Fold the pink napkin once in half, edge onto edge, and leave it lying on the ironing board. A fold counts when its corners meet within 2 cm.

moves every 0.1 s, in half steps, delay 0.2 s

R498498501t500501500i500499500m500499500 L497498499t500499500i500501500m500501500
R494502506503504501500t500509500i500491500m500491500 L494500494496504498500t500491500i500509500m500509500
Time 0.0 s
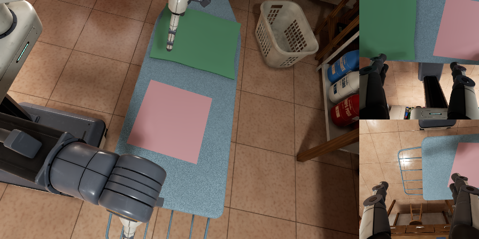C565 R502636257501600500517500599126t500425646i512574647m488574647e479584265 L519642387499600500482500402126t500575645i512426647m488426647e495588387

R491508516509512503500t500512500i500488500m500488500 L491504487491510494500t500488500i500512500m500512500
R486516526515518504500t500511500i500489500m500489500 L487510477488518489500t500489500i500511500m500511500
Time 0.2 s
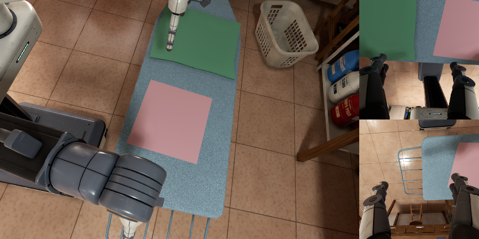C565 R502637257501600500517500598126t500426646i512573647m488573647e479584265 L519642386500600499482499402126t500574646i512427647m488427647e495588387

R484522534521524506500t500508499i500490499m500490499 L483516468484524487500t500491500i500511500m500511500
R480524539524528508500t500507500i500489500m500489500 L480518463480528484500t500493500i500511500m500511500
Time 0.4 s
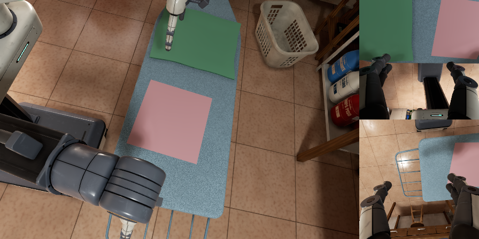C565 R501638260499600504523496597112t500435646i512564647m488564647e479585265 L518643385502600496477496403113t500566646i512436647m488436647e494588387

R480524539527528508500t500506500i500489500m500489500 L481518464480528484500t500494500i500511500m500511500
R480526539526526507500t500506500i500488500m500488500 L480518466480526484500t500494500i500511500m500511500
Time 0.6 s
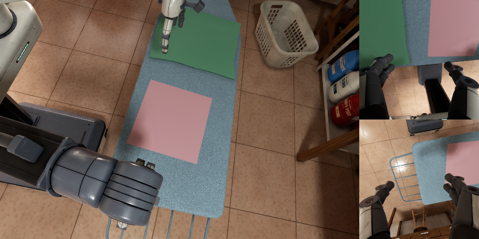C565 R500641264498599512532489594102t500439646i512558647m488558647e479588264 L517645381507599489468492406103t500561646i512441647m488441647e490590387

R481526537524526508500t500507500i500489500m500489500 L481518464478526486500t500494500i500511500m500511500
R479526538525528509500t500507500i500489500m500489500 L481520464478528486500t500493500i500511500m500511500
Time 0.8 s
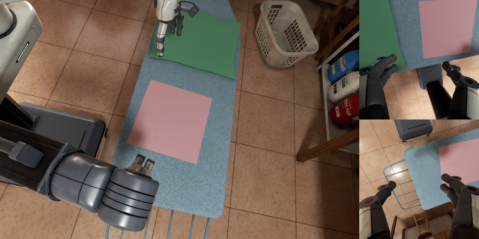C565 R498644268497597522541481589092t500443646i512552647m488552647e478591263 L515647377511598481458487410092t500557646i512448647m488448647e485593388

R479526538525528509500t500508500i500488500m500488500 L482522466480528484500t500492500i500511500m500511500
R479526538525526509500t500509500i500488500m500488500 L482522466480528484500t500491500i500512500m500512500
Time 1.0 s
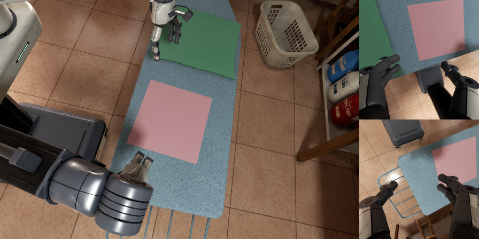C565 R497646271496596529548476584084t500446646i512547647m488547647e476595262 L514649374513596474451484414085t500555646i512453647m488453647e481596389

R481526537525526509500t500509500i500488500m500488500 L482520466480528484500t500491500i500512500m500512500
R481526537527528508500t500509500i500495500m500495500 L482522466478526486500t500491500i500506500m500506500
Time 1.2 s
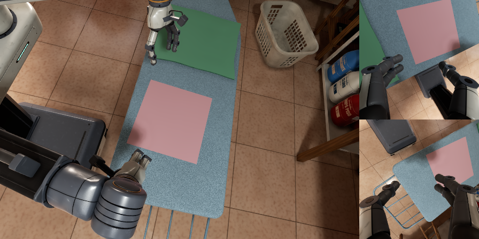C565 R495649275497592538557471576074t500450646i512540647m488540647e474599261 L512651370515593466442481421074t500550646i512459647m488459647e478600390

R480526535527528508500t500509500i500495500m500495500 L482524466478526486500t500491500i500506500m500506500
R478528536525526509500t500512500 L482524466480528484500t500489500
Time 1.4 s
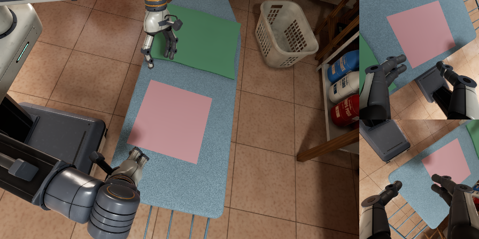C565 R492653281498587549567465565058t500457646i512532647m488532647e472603260 L510654365517588456431479431059t500544646i512467647m488467647e476604391

R478528536527526511500t500501500i500498500m500498500 L483524468480528484500t500496500i500501500m500501500
R480530535527526511500t500509498i500491498m500491498 L485526467480528484500t500490498i500509498m500509498
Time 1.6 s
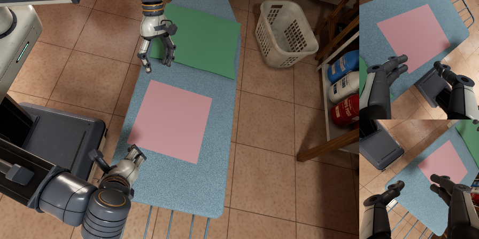C565 R491655283500583555573462557054t500460646i512531647m488531647e468609260 L509656362517585449425477437054t500540646i512469647m488469647e474608392

R482530534525526509500t500505500i500499500m500499500 L485528467480528484500t500495500i500501500m500501500
R482530534525526509500t500510498i500494498m500494498 L486528468480526484500t500491498i500507499m500507499
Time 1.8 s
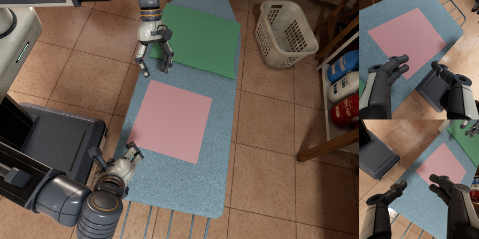C565 R489659288503576565581460543047t500465646i512529647m488529647e465614259 L507659357515578440416478450047t500534646i512471647m488471647e473613392

R480532535525526509500t500517495i500490497m500490497 L486530471478526486500t500499500i500497500m500497500
R481534532524526511500t500500501i500503500m500503500 L486532471478528486500i500498500m500498500
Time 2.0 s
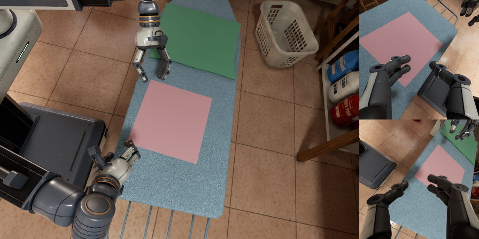C565 R487662292507570571586459531038t500470645i512525646m488525646e461620259 L505662353513573433411480460038t500530645i512474646m488474646e472618393

R481536529525528512500 L486532471480528484500
R483538528527528511500t500491503i500508502m500508502 L487534473480528484500
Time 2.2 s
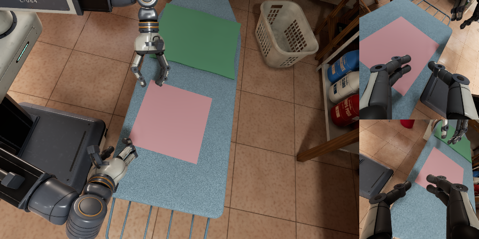C565 R485666296512563577590460519025t500479643i512521645m488521645e456626260 L504666350511567426406482470036t500527645i512475646m488475646e472623393

R483540528525526509500 L489536476481528486500
R485542524524526511500 L491540479481528486500
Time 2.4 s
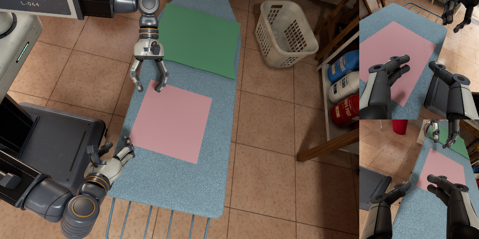C565 R484670299517556581593464506035t500473645i512526646m488526646e452632261 L503669347507561421403486481039t500529645i512473646m488473646e473629394

R487544520524528511500 L493542483480528484500
R488542515523524509500 L495538489481524486500
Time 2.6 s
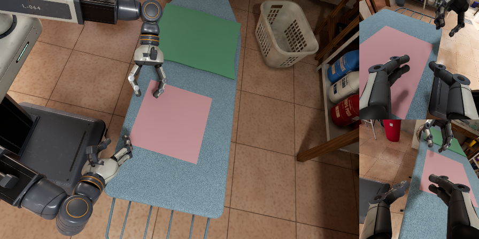C565 R482674302523549584594467494040t500471646i512528646m488528646e447639262 L502673344501555416401490492039t500529645i512473646m488473646e475635394

R491534508517520508500 L497532495485520488500
R495522503511512505500 L498520497491514494500
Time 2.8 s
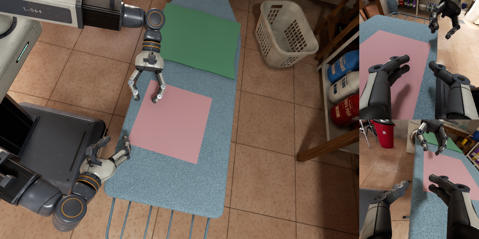C565 R481679304529543585594472482040t500471646i512528646m488528646e442646263 L501678343496548413400495502039t500529645i512473646m488473646e478642394

R497508502504506502500 L499508498
hold
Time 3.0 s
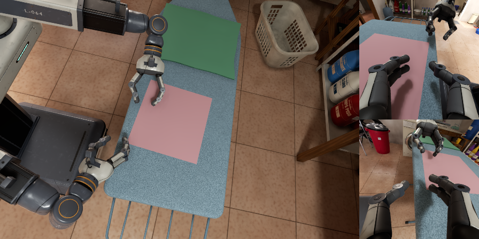C565 R481682305534538586593476474040t500471646i512528646m488528646e439651264 L501681342492544411400499509039t500529645i512473646m488473646e481647395

R498498501500500500500
hold
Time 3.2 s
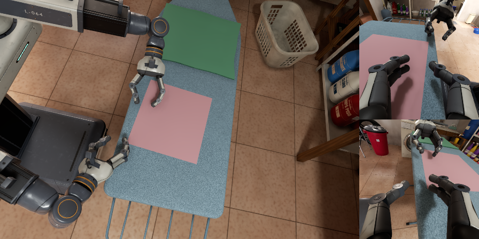C565 R481683305535538586593476472040t500471646i512528646m488528646e438653264 L501682342490544410401500511039t500529645i512473646m488473646e482649395

hold
R498496501 L498496501
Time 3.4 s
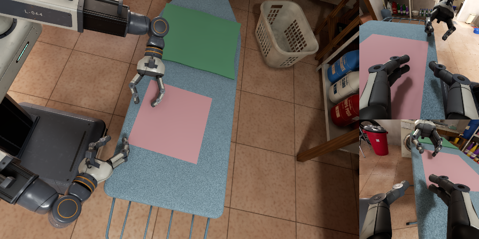C565 R481683305535538586593476472040t500471646i512528646m488528646e438653264 L501682342490544411401500510039t500529645i512473646m488473646e482649395

R498494501
L498496501
L498496501
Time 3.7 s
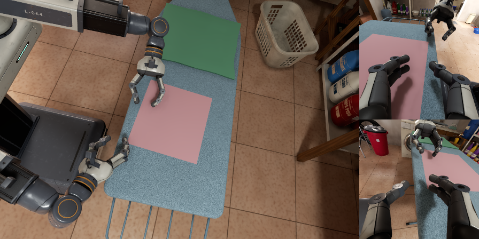C565 R481683305535538586593476473040t500471646i512528646m488528646e438653264 L501682342490544411401500510039t500529645i512473646m488473646e482649395

hold
hold
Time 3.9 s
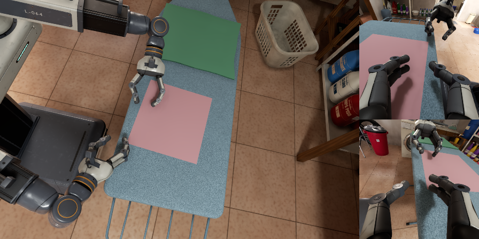C565 R481683305535538586593476473040t500471646i512528646m488528646e438653264 L501681342490544411401499510039t500529645i512473646m488473646e482649395

hold
L499502498
L498506497
L497510495
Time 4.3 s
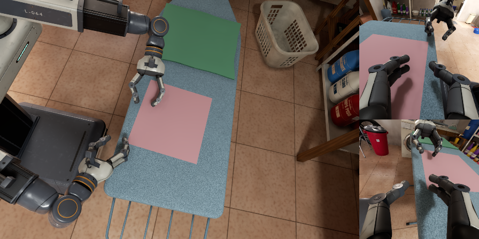C565 R481683305535538586593476473040t500471646i512528646m488528646e438653264 L501681342490544411401499510039t500529645i512473646m488473646e482649395

L495510496
L496508498
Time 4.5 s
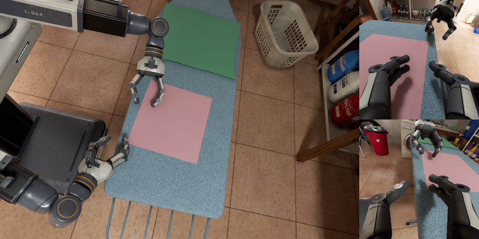C565 R481683305535538586593476473040t500471646i512528646m488528646e438653264 L501682342490544411401500510039t500529645i512473646m488473646e482649395

L498508497
L498508497
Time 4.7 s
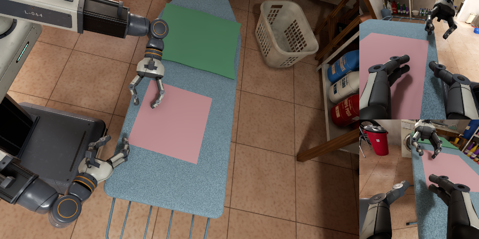C565 R481683305535538586593476473040t500471646i512528646m488528646e438653264 L500683341490544411401500510039t500529645i512473646m488473646e482650394

L499508498
L498508501
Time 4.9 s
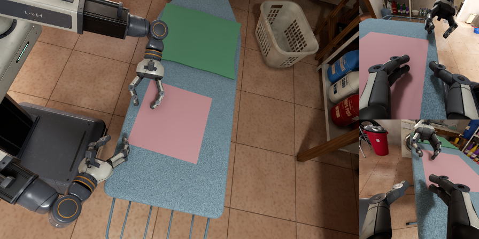C565 R481683305535538586593476473040t500471646i512528646m488528646e438653264 L500684341490544411401499510039t500529645i512473646m488473646e482651394

L498508501
L498506501
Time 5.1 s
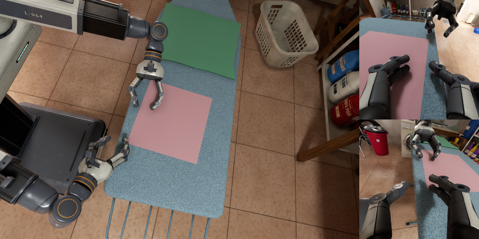C565 R481683305535538586593476473040t500471646i512528646m488528646e438653264 L500686341490544411401499510039t500529645i512473646m488473646e482652394

L498498501
hold
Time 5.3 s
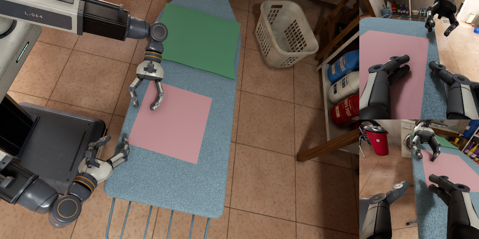C565 R481683305535538586593476473040t500471646i512528646m488528646e438653264 L500686341491544410401500510039t500529645i512473646m488473646e482653394

hold
hold
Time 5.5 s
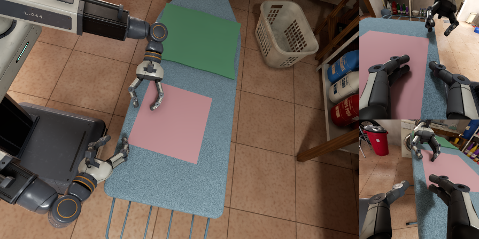C565 R481683305535538586593476473040t500471646i512528646m488528646e438653264 L500686341491544410401500510039t500529645i512473646m488472646e482653394

hold
L500498500m500499500
R497500499497496492500 L493498500m500499500
R493502500492490481500 L484500501500498500500m500499501
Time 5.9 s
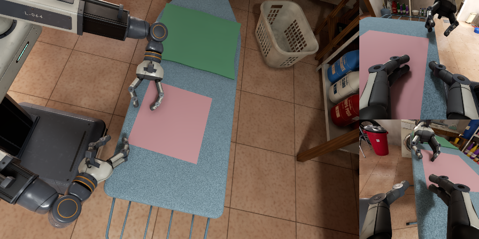C565 R481683305535538586593476473040t500471646i512528646m488528646e438653264 L500686341491544411401500510039t500529645i512473646m488472646e482653394

R488504501488486472500 L471500503500496500500
R487508499488486467500 L460500505500494500500
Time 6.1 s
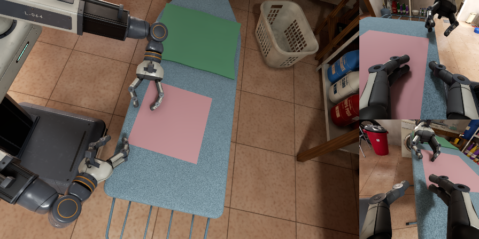C565 R481683305535538586593474474040t500471646i512528646m488528646e438653264 L500686341491544411401500510040t500529645i512473646m488472646e481653394

R489510498487486466500 L460500505500494500500m500504500
R490512499487486466500 L466500503
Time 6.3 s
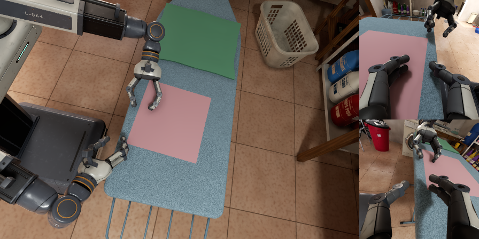C565 R479683305534538586591464480040t500471646i512528646m488528646e437653264 L497686341492544410400500509041t500529645i512473646m488469647e478652394

R491510501491488475500 L479500502501498502500m500505499
R494504499497494488500 Lm500506499
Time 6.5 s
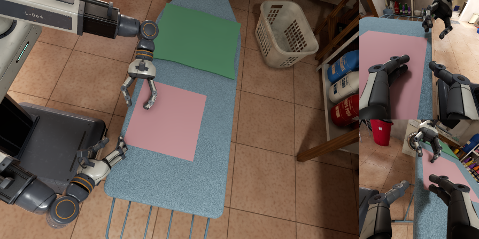C565 R478685305534537586587452486040t500471646i512528646m488528646e436654264 L493686342494544410400501507041t500529645i512473646m488468647e473652394

R497500499498498497500 L496500501
Lm500506499
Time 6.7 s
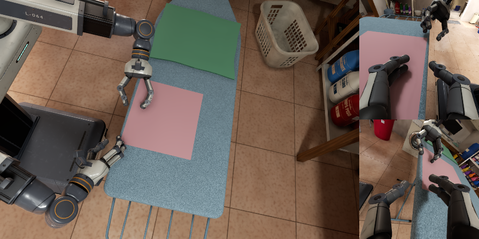C565 R478686305534537586583444491040t500471646i512528646m488528646e436656264 L491686342495544410400501506041t500529645i512473646m488469648e470652395

Lm500506499
Lm500506499
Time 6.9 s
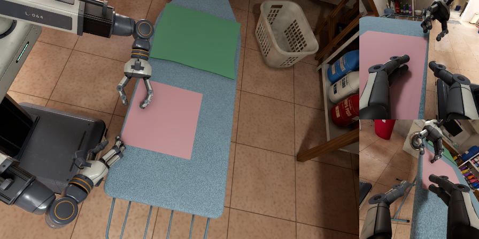C565 R477686305534537586581442493040t500471646i512528646m488528646e435656264 L491686342495544410400500506041t500529645i512473646m488470647e470652395

hold
R498498501499498496500 L496500501m500505499
R496500501496494486500 L491500501
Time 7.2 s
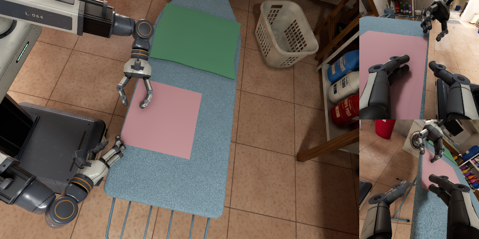C565 R477686305534538586581442493040t500471646i512528646m488528646e435656264 L491686342495544410400500506040t500529645i512473646m488472647e470652395

R493502500492492481500 L486500504
R493504500491490479500 L482500505
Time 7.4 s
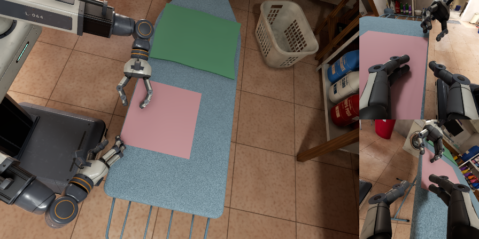C565 R477686305534537586580441494040t500471646i512528646m488528646e435656264 L491686342495544410400500506039t500529645i512473646m488473647e470652395

R493506500492490477500 L480500506500498500500
R493508500492490477500 L479500504m500503499
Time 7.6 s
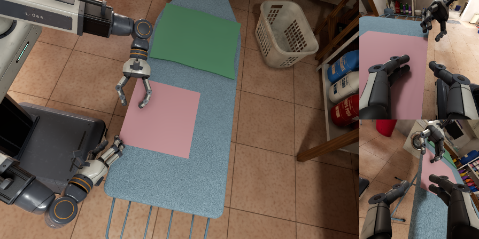C565 R477687305534537586576435498040t500471646i512528646m488528646e435656264 L490686342495544410400500506039t500529645i512473646m488473646e469652395

R491508501491490479500 L482500505
R491508501491490479500 L486500504
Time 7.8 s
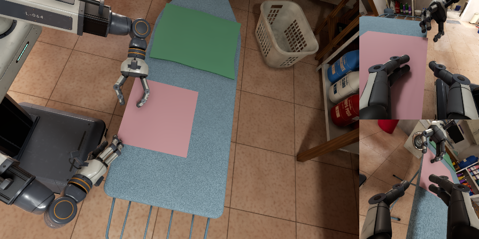C565 R476688305534537586571429503040t500471646i512528646m488528646e435657264 L488686342496544410400501505039t500529645i512473646m488473646e466652395

R494506502493492483500 L489500502m500501500
R497504499
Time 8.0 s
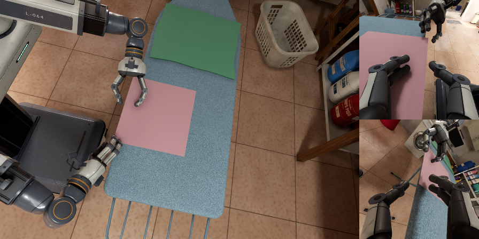C565 R475689305534537586565424508040t500471646i512528646m488528646e434657264 L486686343496544410400501505039t500529645i512473646m488474646e464652395

hold
Lm500501500
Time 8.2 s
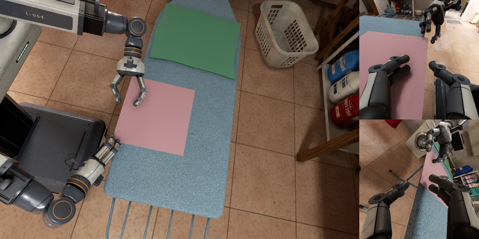C565 R475690305534537586559420511040t500471646i512528646m488528646e433658264 L485686343496544410400501505039t500529645i512473646m488474646e464652396

hold
R499496503 L497496502498502494500
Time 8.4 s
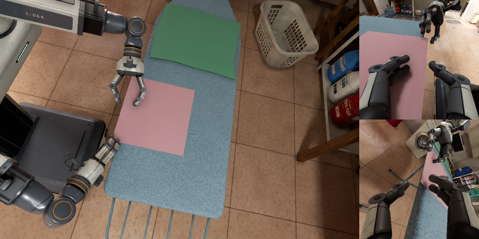C565 R475690305534537586559420512040t500471646i512528646m488528646e434659264 L485686343496544410400501505039t500529645i512473646m488473646e463652396

R498498508 L496488508498508479500m500500501
R501498512 L494486521498512468500
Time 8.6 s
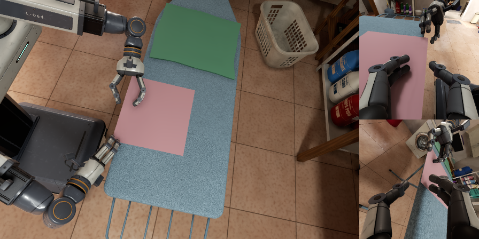C565 R475690305534537586559420512040t500471646i512528646m488528646e434659264 L485686343496544410400501505039t500529645i512473646m488473646e463652396

R502498513 L493492540497514463500m500498500
R503498512 L496500555497514463500m500499500
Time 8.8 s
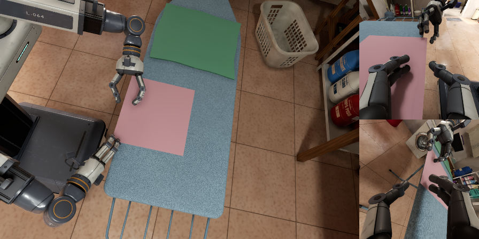C565 R475690306533538586559420512040t500471646i512528646m488528646e434658264 L485685344497544410401511508039t500529645i512473646m488474646e463651396

R503498512 L496506563497514463500
R504498509 L499508563497514463500
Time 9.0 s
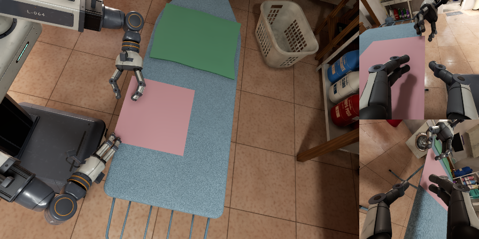C565 R475690307533538586559420512040t500471646i512528646m488528646e434658266 L484685349499543410404524513039t500529645i512473646m488473647e461651399

R505498511 L501510559499516462500
R505498511 L504510550499516462500
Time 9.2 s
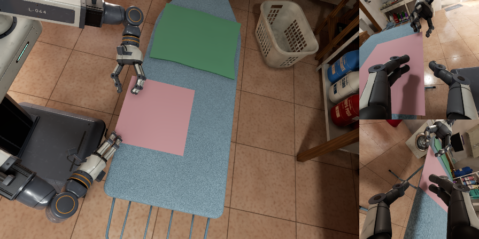C565 R476690308533537586559420512040t500471646i512528646m488528646e434658266 L484686356500542409409537517039t500529645i512473646m488472647e461652405

R505498511 L503510541497514463500
R504498509 L505512530497514463500
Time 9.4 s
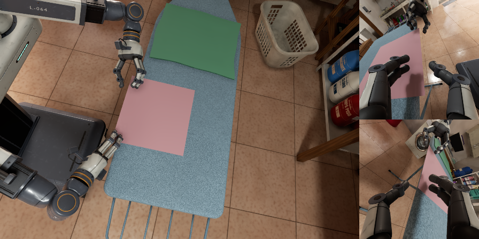C565 R476690309533537586559420512040t500471646i512528646m488528646e435658267 L484687362501541409416549522039t500529645i512473646m488472647e461653410

R504498509 L508512519497514463500
R504498509 L511512509497514463500
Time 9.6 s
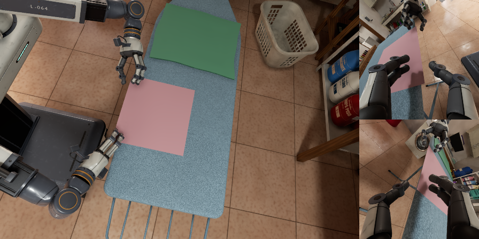C565 R477690310533537586559420512040t500471646i512528646m488528646e435658268 L485688366502540408424560525039t500529645i512473646m488472647e461655414

R504498509 L513512506499514462500
L512510504499510469500
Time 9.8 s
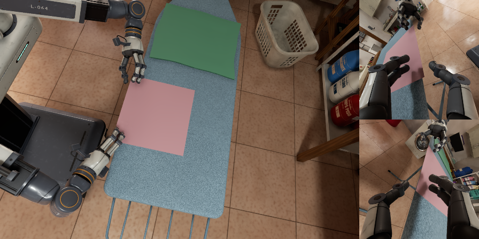C565 R478690311533537586559420512040t500471646i512528646m488528646e436658269 L486690367503539408434570528039t500529645i512473646m488472647e462657416

hold
L500498500499502496500
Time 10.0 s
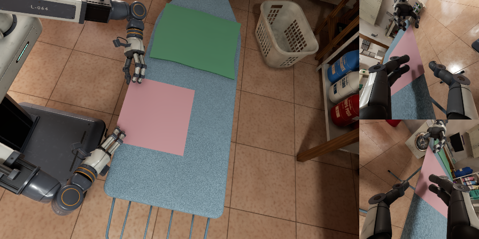C565 R478690312533537586559420512040t500471646i512528646m488528646e436658270 L488691368503538408446578530039t500529645i512473646m488472647e463658417

hold
R500498500
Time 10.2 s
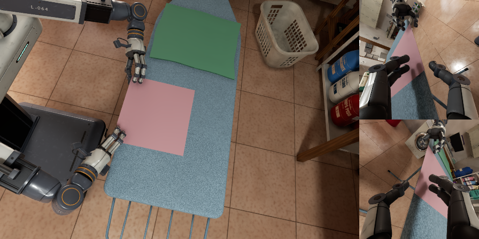C565 R478690312533537586559420512040t500471646i512528646m488528646e436658270 L488692368504537407449580530039t500529645i512473646m488472647e464659417

hold
hold
hold
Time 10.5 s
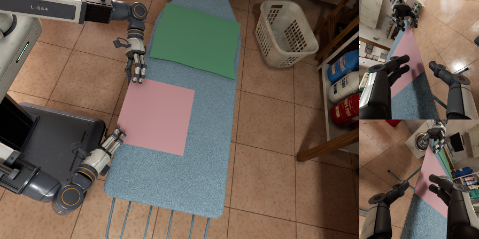C565 R478690312533537586559420512040t500471646i512528646m488528646e436658270 L488691368503537407450581531039t500529645i512473646m488472647e464659417

hold
R500496500t500506500i500495500m500495500 Lt500496500i500504500m500505500
L497496499
R500494500 L499494498t500496500i500504500m500505500
R500494500t500506500i500495500m500495500 L500492500t500496500i500504500m500505500
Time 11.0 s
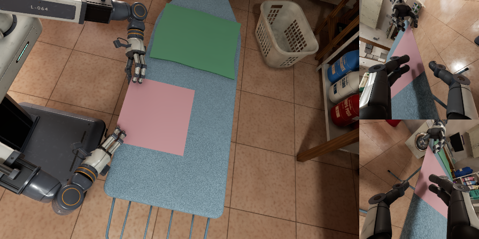C565 R478690312534537586559420512039t500471646i512527646m488527646e436658270 L488691368503537407449581531038t500528645i512473646m488473647e464659417

R500494500t500506500i500496500m500496500 L500492500t500496500i500504500m500505500
R498494501i500496500m500496500 Lt500496500i500504500m500505500
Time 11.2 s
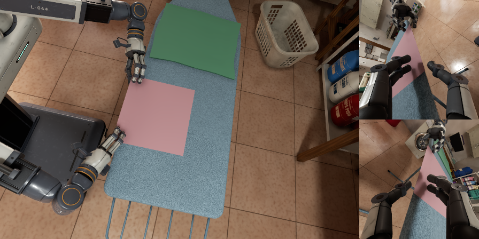C565 R478690312533537586559420512031t500476646i512524646m488524646e436658270 L488691368503537407449581531032t500525645i512476646m488477647e464659417

R498492501t500506500i500496500m500496500 L499494498t500496500i500504500m500505500
Rt500505500i500496500m500496500 L499494498t500496500i500504500m500505500
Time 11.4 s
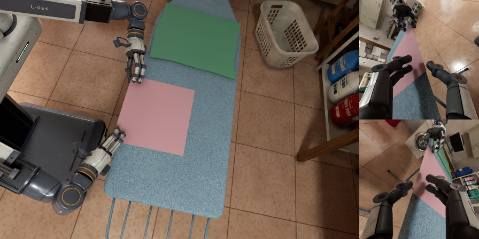C565 R479689312533537586559420512025t500479646i512521646m488521646e436658270 L488690368503537407449581531028t500523645i512478646m488479647e464659417

R500494500t500505500i500496500m500496500 L499494498t500496500i500504500m500505500
R500494500t500505500i500496500m500496500 L499494498t500496500i500504500m500505500
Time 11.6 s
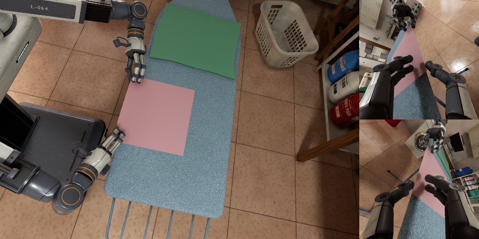C565 R478689313533537586559420512020t500482646i512519646m488519646e436657270 L488690368503537407449581531023t500521645i512480646m488482647e464658417

R500494500t500505500i500496500m500496500 L498492501t500496500i500504500m500505500
R498494501t500505500i500496500m500496500 L498492501t500496501i500504501m500505500
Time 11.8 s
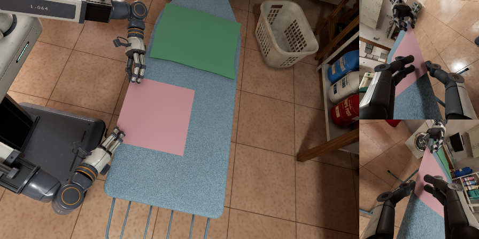C565 R479688313533537586559420512016t500485646i512517646m488517646e436657270 L488690368503537407449581531019t500519645i512482646m488484647e464658417

R498494501t500505500i500496500m500496500 L500494500t500496501i500504501m500505500
R498494501t500505500i500495500m500495500 L499494498t500496500i500505500m500505500
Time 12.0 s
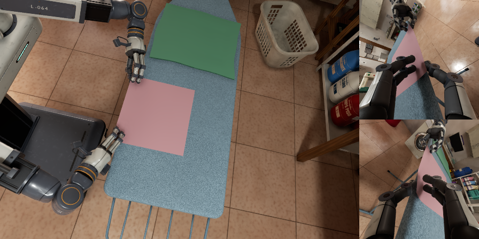C565 R479688313533537586559420512010t500488646i512515646m488515646e437657270 L488689368503537407449581531013t500516645i512485646m488487647e464658417

R500494500i500495500m500495500 L499494498t500494500i500506500m500505500
R500492500i500495500m500495500 L499494498t500494500i500506500m500506500
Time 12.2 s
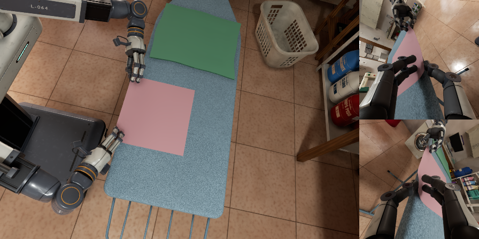C565 R479687313533537586559420512004t500491646i512513646m488513646e436656270 L488689368503537407449581531009t500514646i512487647m488490647e464657417

R500492500501500502500t500505500i500495500m500495500 L500492500501498504500t500495500i500506500m500506500
R502490499502502506500i500495500m500494500 L502490499501496509500t500494499i500506499m500507499
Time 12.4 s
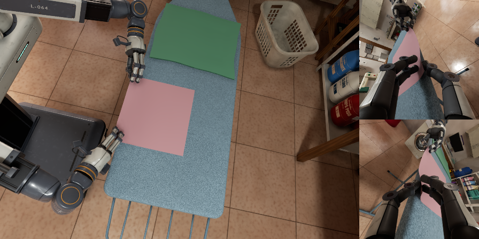C565 R479687313533537586559420512000t500494646i512510647m488510647e436656270 L488688368503537407449581531003t500511646i512490647m488493647e464657416

R506484498504506517500i500494499m500493499 L506484498501494519500t500492499i500507499
R511474498507508529500t500502499i500493499m500492499 L511476498502490528500t500496498i500503499m500505498
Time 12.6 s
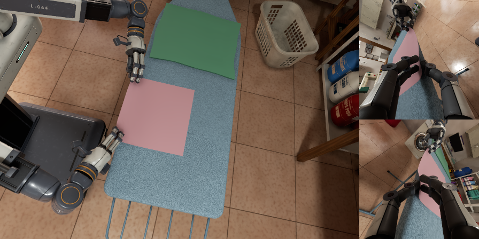C565 R479686313533537587559420512000t500493646i512509647m488509647e437656270 L488688368503538407448580531000t500510647i512492647m488493648e464656416

R518466498509510535500t500502498i500492499m500492499 L515466497502486532500t500492496i500506497m500508496
R522460497507510536500t500507497i500497499m500495498 L519460497502486535500t500488494i500510495m500512495
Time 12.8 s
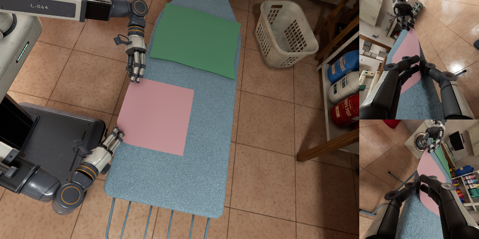C565 R480685313533538586563423510000t500494647i512508648m488508648e437654270 L489686367503538408443577530000t500510647i512493648m488494649e464655416

R524462496508512538500t500512495i500495497m500493496 L524460496501486538500t500486494i500511496m500512495
R524466496509512535500t500514494i500494496m500492495 L526464495502486535500i500510496
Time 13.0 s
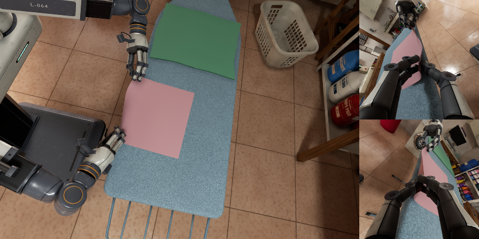C565 R481682312531539587573432505000t500494647i512504647m488505648e440651270 L491683367503539408433569527000t500510647i512493648m488494648e466652416

R515478497507506522500 L515478497500490522500
R506490498503502508500 L504490499
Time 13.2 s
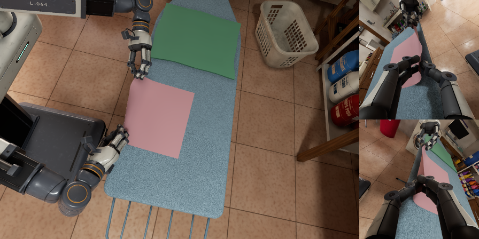C565 R484678312529541586582442500000t500495647i512504647m488506648e443647269 L493679367502540408423559524000t500510647i512494647m488495648e469648415

hold
R497498499
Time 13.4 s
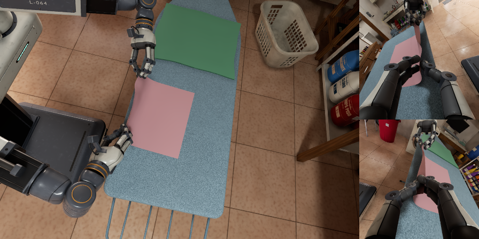C565 R486676312528542587586450497000t500496646i512503647m488506648e446645269 L495677366502541409417552522000t500510647i512494648m488495648e471646415

hold
hold
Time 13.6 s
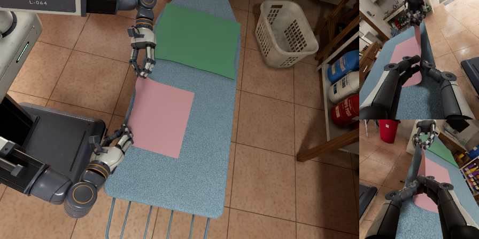C565 R486675312527542587587451496000t500497646i512503646m488506648e446645269 L495677366502541409417551521000t500510647i512494648m488495648e471646415

R497498499
hold
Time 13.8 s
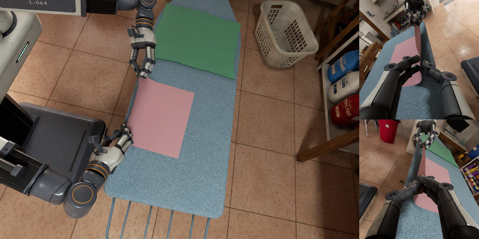C565 R486675312527542587587451496000t500497646i512503646m488506648e446645269 L495677366502540409417551521000t500510647i512494648m488495648e471646415

hold
hold
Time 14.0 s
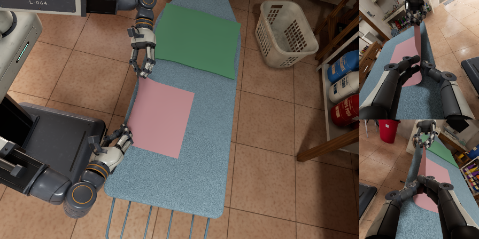C565 R486675311527542587587451496000t500497646i512503646m488506648e446645269 L495677366502540409417551521000t500510647i512494648m488495648e471646415

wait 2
R511490498503504515500 L512488497501494516500
R524484493507510529500 L526476492501488531500
R537482490510512537500 L541470490503486537500
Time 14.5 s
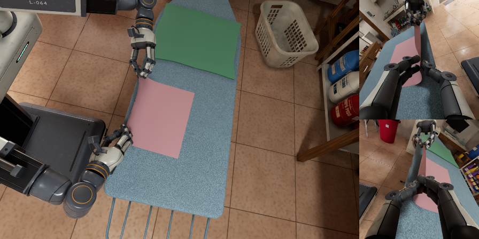C565 R486675311527542587587451496000t500497646i512503646m488506648e446645269 L495677366502540409417551521000t500510647i512494648m488495648e471646415

R543484488508512538500 L550470488503486537500
R547486488508510538500 L554476488501486538500
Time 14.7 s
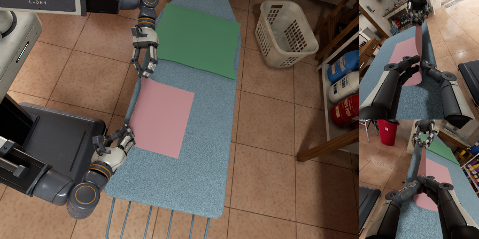C565 R487674311526542587590457494000t500497646i512503646m488506648e449644268 L497675366501541409413545519000t500510647i512494648m488495648e474644415

R550490488510510537500 L556482487501486538500
R550494488510512537500 L558490486502484535500
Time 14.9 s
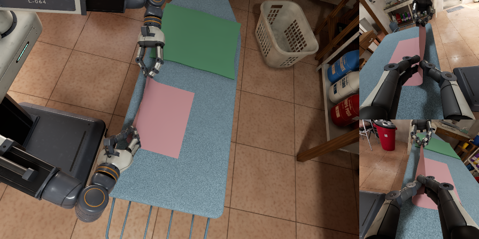C565 R493672310524543587596473487000t500497646i512503646m488506648e455643266 L503672365500542409405529514000t500509647i512494648m488495648e479642414

R547498488507512536500 L558496486502484535500
R547502488507512536500 L558502486501484538500
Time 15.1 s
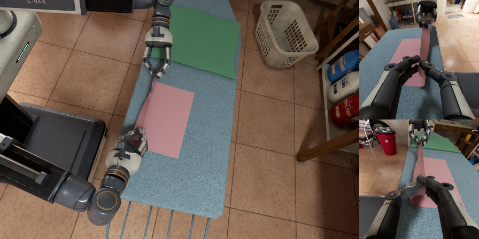C565 R498671308521543588598487483000t500497646i512504646m488506648e462642264 L509670363498542409402515509000t500509647i512494648m488495648e486640413

R547508488509512535500 L556510487503486537500
R546514489507510529500 L554518488501488531500
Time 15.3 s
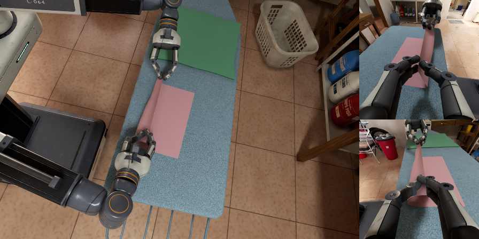C565 R503671307519543588598501479000t500497646i512504647m488506647e468642263 L516670362498543410400502504000t500509647i512494648m488495648e493640411

R543520488505506518500 L552524487501490523500
R539524491503502508500 L547530488500494514500
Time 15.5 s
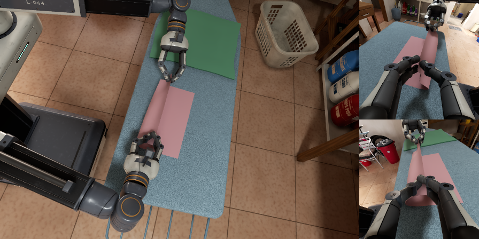C565 R509672306517542589596515475000t500497646i512504647m488506647e475644261 L522671360496543410401488499000t500509647i512494648m488495648e500641410

R537528490 L544534490
R531528492 L538536492
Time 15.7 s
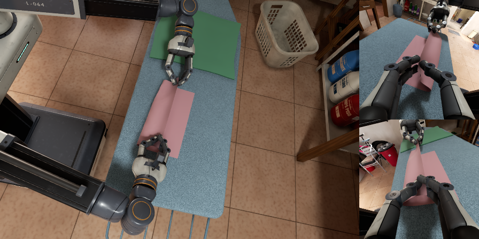C565 R513675305516542589594523473000t500497646i512504647m488506647e480646259 L528674359495543410402479495000t500509647i512494648m488495648e506643409

R526526492 L531534492
R520522494 L523528495
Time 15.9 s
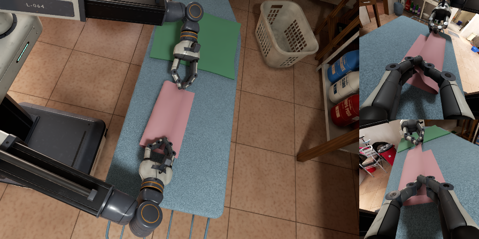C565 R518678304515541590593524473000t500497646i512504647m488506647e485649258 L533678358495543410403476494000t500507646i512499646m488496648e511647409

R515516497 L517520496
R506508498
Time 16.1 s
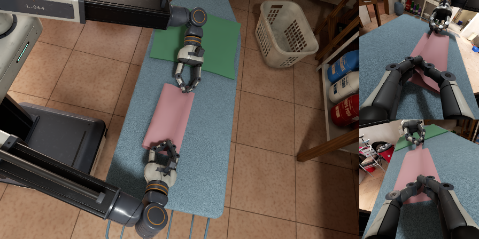C565 R521681303515541590593524473000t500497646i512504647m488506647e488652257 L536682357495543410403476494000t500507646i512499646m488496648e515650408

L502500499
hold
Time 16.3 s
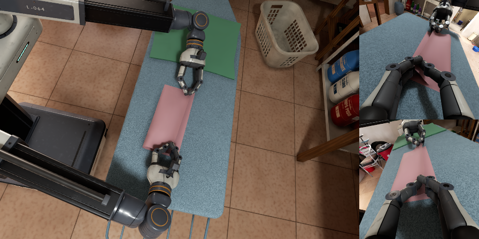C565 R523683302515541590593524473000t500497646i512504647m488506647e490653257 L538684356495543410403476494000t500507646i512499646m488496648e517653408

L498498501
hold
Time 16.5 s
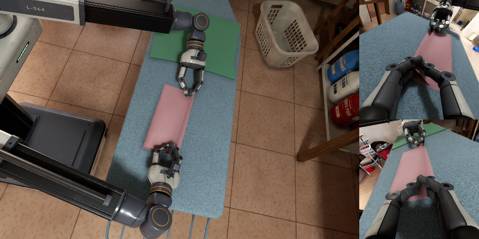C565 R523683302515541590593523473000t500497646i512504647m488506647e490654257 L539685356495543410403477494000t500507646i512499646m488496648e517653407

hold
R498496501
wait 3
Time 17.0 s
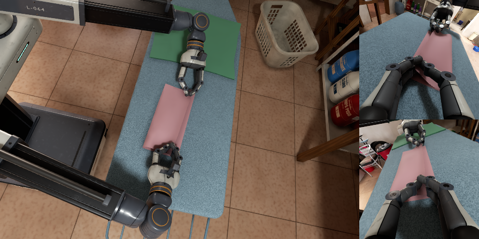C565 R523683302516542590593523473000t500497646i512504647m488506647e490654257 L539685356495543410403477494000t500507646i512499646m488496648e517653408

R500496500
R504496499
R509498496
R512498497
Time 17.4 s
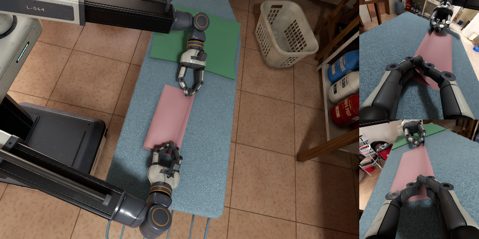C565 R523683302516542590593523473000t500497646i512504647m488506647e490654257 L539685356495543410403477494000t500507646i512499646m488496648e517653408

R512498497
R506496498
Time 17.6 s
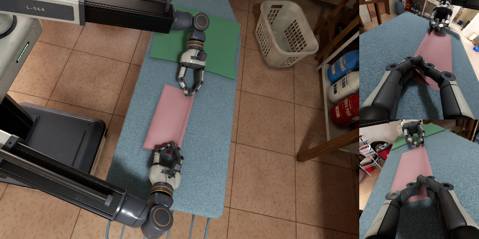C565 R524683302516542590593523473000t500497646i512504647m488506647e491654256 L539685356495543410403477494000t500507646i512499646m488496648e517653408

hold
hold
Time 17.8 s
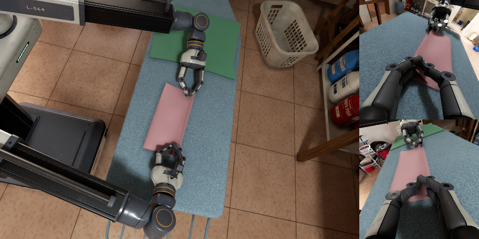C565 R525683302516542590593523473000t500497646i512504647m488506647e492654256 L539685356495543410403477494000t500507646i512499646m488496648e517653408

hold
hold
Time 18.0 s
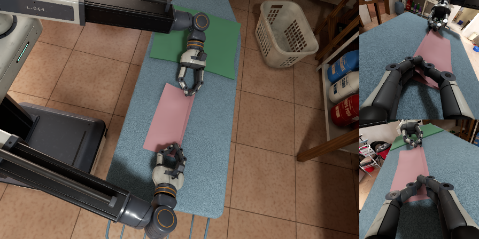C565 R526683302516542590593523473000t500497646i512504647m488506647e493654256 L539685356495543410403477494000t500507646i512499646m488496648e517653408

hold
hold
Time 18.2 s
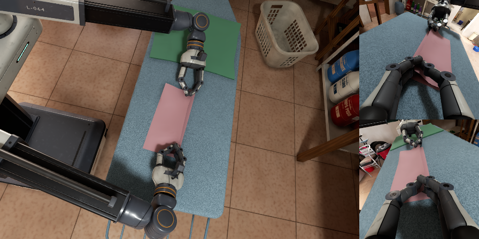C565 R526683302516542590593523473000t500497646i512504647m488506647e493654256 L539685356495543410403477494000t500507646i512499646m488496648e517653408

hold
hold
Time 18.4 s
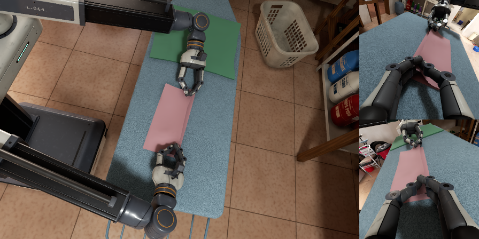C565 R526683302516542590593523473000t500497646i512504647m488506647e493654256 L539685356495543410403477494000t500507646i512499646m488496648e517653408

hold
hold
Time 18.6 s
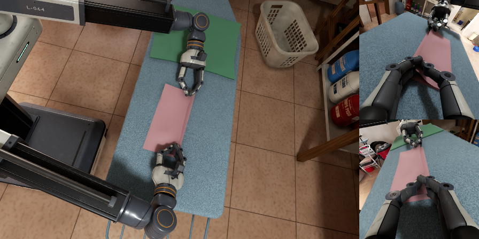C565 R526683302516542590593523473000t500497646i512504647m488506647e493654256 L539685356495543410403477494000t500507646i512499646m488496648e517653408

hold
hold
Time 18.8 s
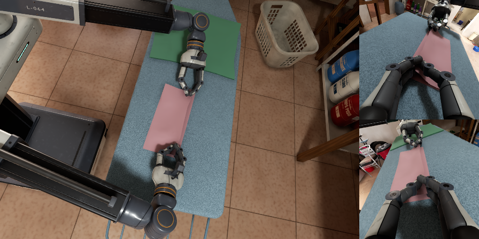C565 R526683302516542590593523473000t500497646i512504647m488506647e493654256 L539685356495543410403477494000t500506646i512499646m488496648e517653408

hold
hold
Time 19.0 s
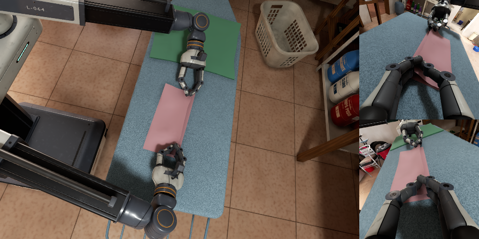C565 R526683302516542590593523473000t500497646i512504647m488506647e493654256 L539685356495543410403477494000t500506646i512499646m488496648e517653408

hold
hold
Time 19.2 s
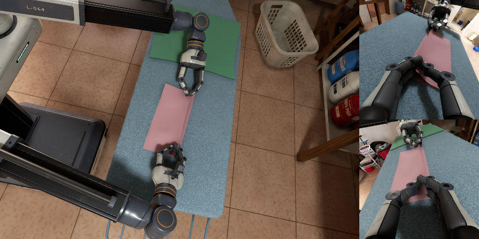C565 R526683302516542590593523473000t500497646i512504647m488506647e493654256 L539685356495543410403477494000t500506646i512499646m488496648e517653408

hold
hold
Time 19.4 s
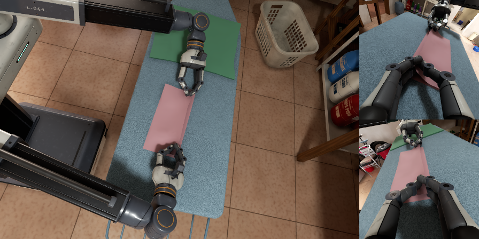C565 R526683302516542590593523473000t500497646i512504647m488506647e493654256 L539685356495543410403477494000t500506646i512499646m488496648e517653408

hold
hold
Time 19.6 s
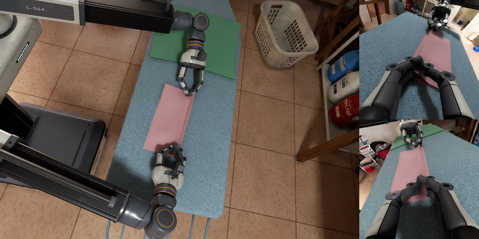C565 R526683302516542590593523473000t500497646i512504647m488506647e493654256 L539685356495543410403477494000t500506646i512499646m488496648e517653408

hold
hold
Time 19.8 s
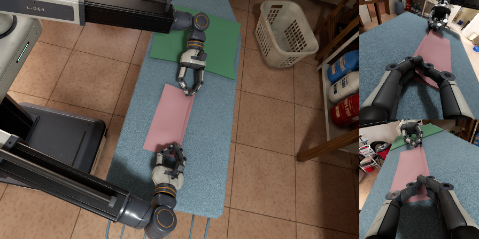C565 R526683302516542590593523473000t500497646i512504647m488506647e493654256 L539685356495543410403477494000t500506646i512499646m488496648e517653408

hold
hold
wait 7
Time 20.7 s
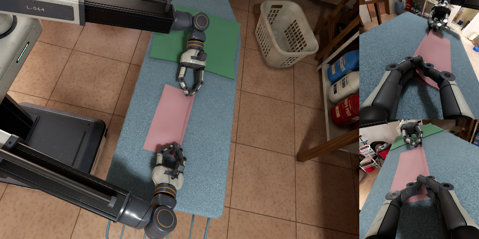C565 R526683302516542590593523473000t500497646i512504647m488506647e493654256 L539685356495543410403477494000t500506646i512499646m488496648e517653408

hold
hold
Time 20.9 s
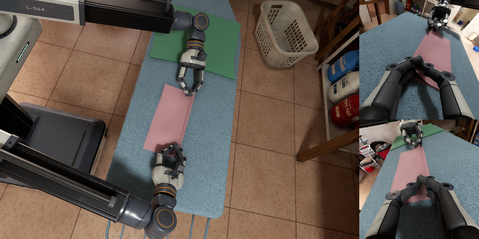C565 R526683302516542590593523473000t500497646i512504647m488506647e493654256 L539685356495543410403477494000t500506646i512499646m488496648e517653408

R500498500 L500496500
R500498500500502500500t500503497i500499498m500497497 L500496500500498500500t500496497i500499499m500504497
R502498499t500489499i500511500m500509499 L502496499500496500500t500509500i500487501m500491499
R503496498t500481500i500518500m500518500 L503498498500496500500t500519500i500482501m500481499
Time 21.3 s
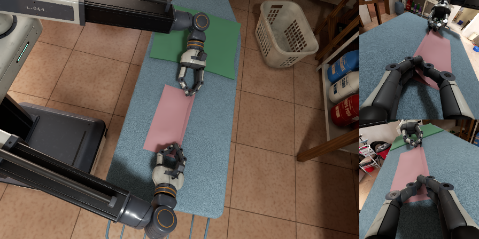C565 R526683302516542590593523473000t500497646i512504647m488506647e493654256 L539685356495543410403477494000t500506646i512499646m488496648e517653408

R509496496500502500500t500477500i500520500m500519500 L509496499500492500500t500521500i500480501m500479499
R513496494500504500500i500514500 L512494499500490500500t500514500i500485501m500484500
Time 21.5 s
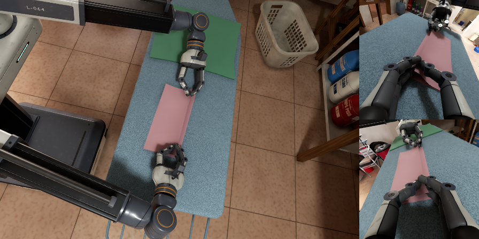C565 R526683302516542589593523472000t500493645i512508646m488509646e493654256 L539685356497543410403477493000t500509645i512494646m488493647e517653407

R511494488500504500500t500492500 L515492504502488499500i500491500m500492500
R509492482500504500500m500502500 L517492511502490499500m500498500
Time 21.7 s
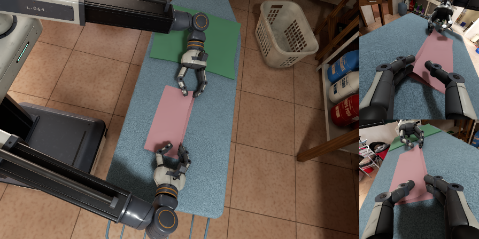C565 R528683301517542589593524471025t500479645i512520646m488521647e493654256 L541685356499543410403476489026t500523645i512482646m488479647e517653407

R505488471 L518490524500494500500
R501482461 L518484534
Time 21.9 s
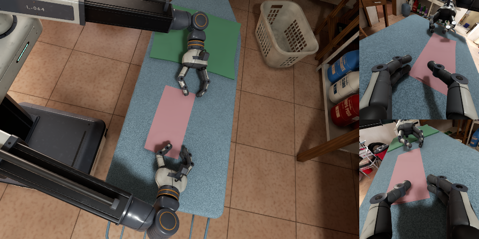C565 R529683300518542589592524470033t500474645i512524646m488525646e494653255 L542684356502543410404477487033t500526645i512477647m488475647e516652407

R493470454 L516470542
R490458452 L512456547
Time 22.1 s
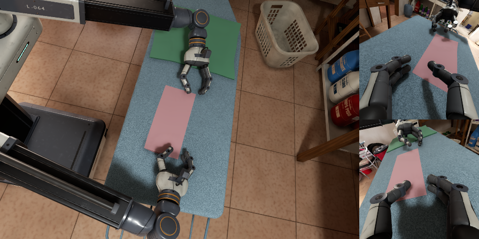C565 R530682296519542589592524469034t500474645i512525646m488525646e495653252 L545683359504543410404476484034t500526645i512475646m488475647e517652409

R487446456 L508446545
R486440461 L504440538
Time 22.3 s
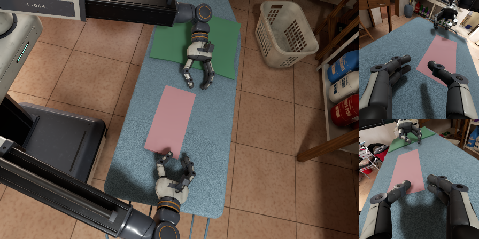C565 R529678291519542589592524469034t500474645i512525646m488525646e494651248 L546680364504543410404477484034t500526645i512475646m488475647e519650413

R485440474 L498440530
R486446486 L494446521
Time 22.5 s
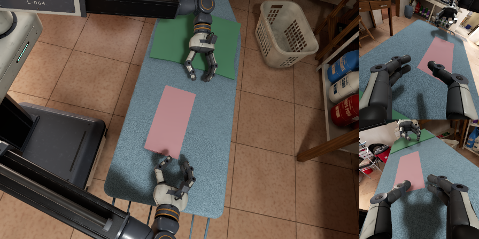C565 R528673287519542589592524469034t500474645i512525646m488525646e493646244 L547674369504543410404477484034t500526645i512475646m488475647e520645417

R491466494 L494466509
R496486498
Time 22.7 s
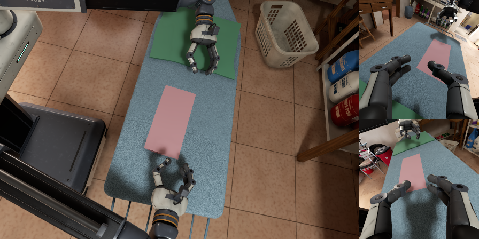C565 R527668284519542589592524469034t500474645i512525646m488525646e492641241 L547670371504543410404477484034t500526645i512475646m488475647e520640420

hold
hold
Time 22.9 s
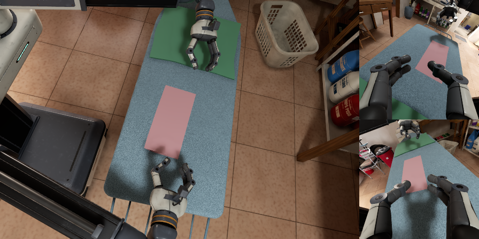C565 R526664284519542589592524469034t500474645i512525646m488525646e491638241 L547666372504543410404477484034t500526645i512475646m488475647e520637421

hold
L498496501
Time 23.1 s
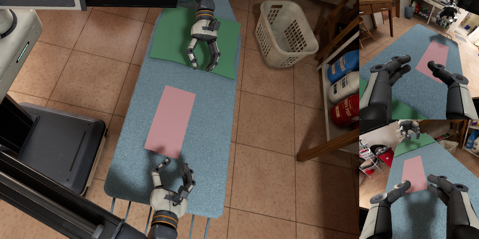C565 R526664284519542589592524469034t500474645i512525646m488525646e491638241 L547666372504543410404477484034t500526645i512475646m488475647e520637421

hold
hold
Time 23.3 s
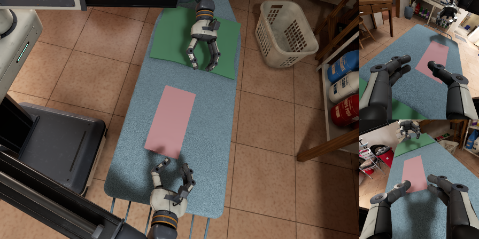C565 R526664284519542589592524469034t500474645i512525646m488525646e491638241 L547666372504543410404477484034t500526645i512475646m488475647e520637421

hold
hold
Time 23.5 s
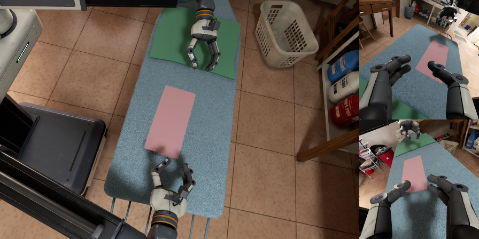C565 R526664284519542589592524469034t500474645i512525646m488525646e491638241 L547666372504543410404477484034t500526645i512475646m488475647e520637421

hold
hold
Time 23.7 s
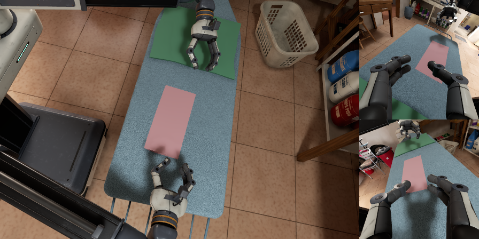C565 R526664284519542589592524469034t500474645i512525646m488525646e491638241 L547666372504543410404477484034t500526645i512475646m488475647e520637421

done
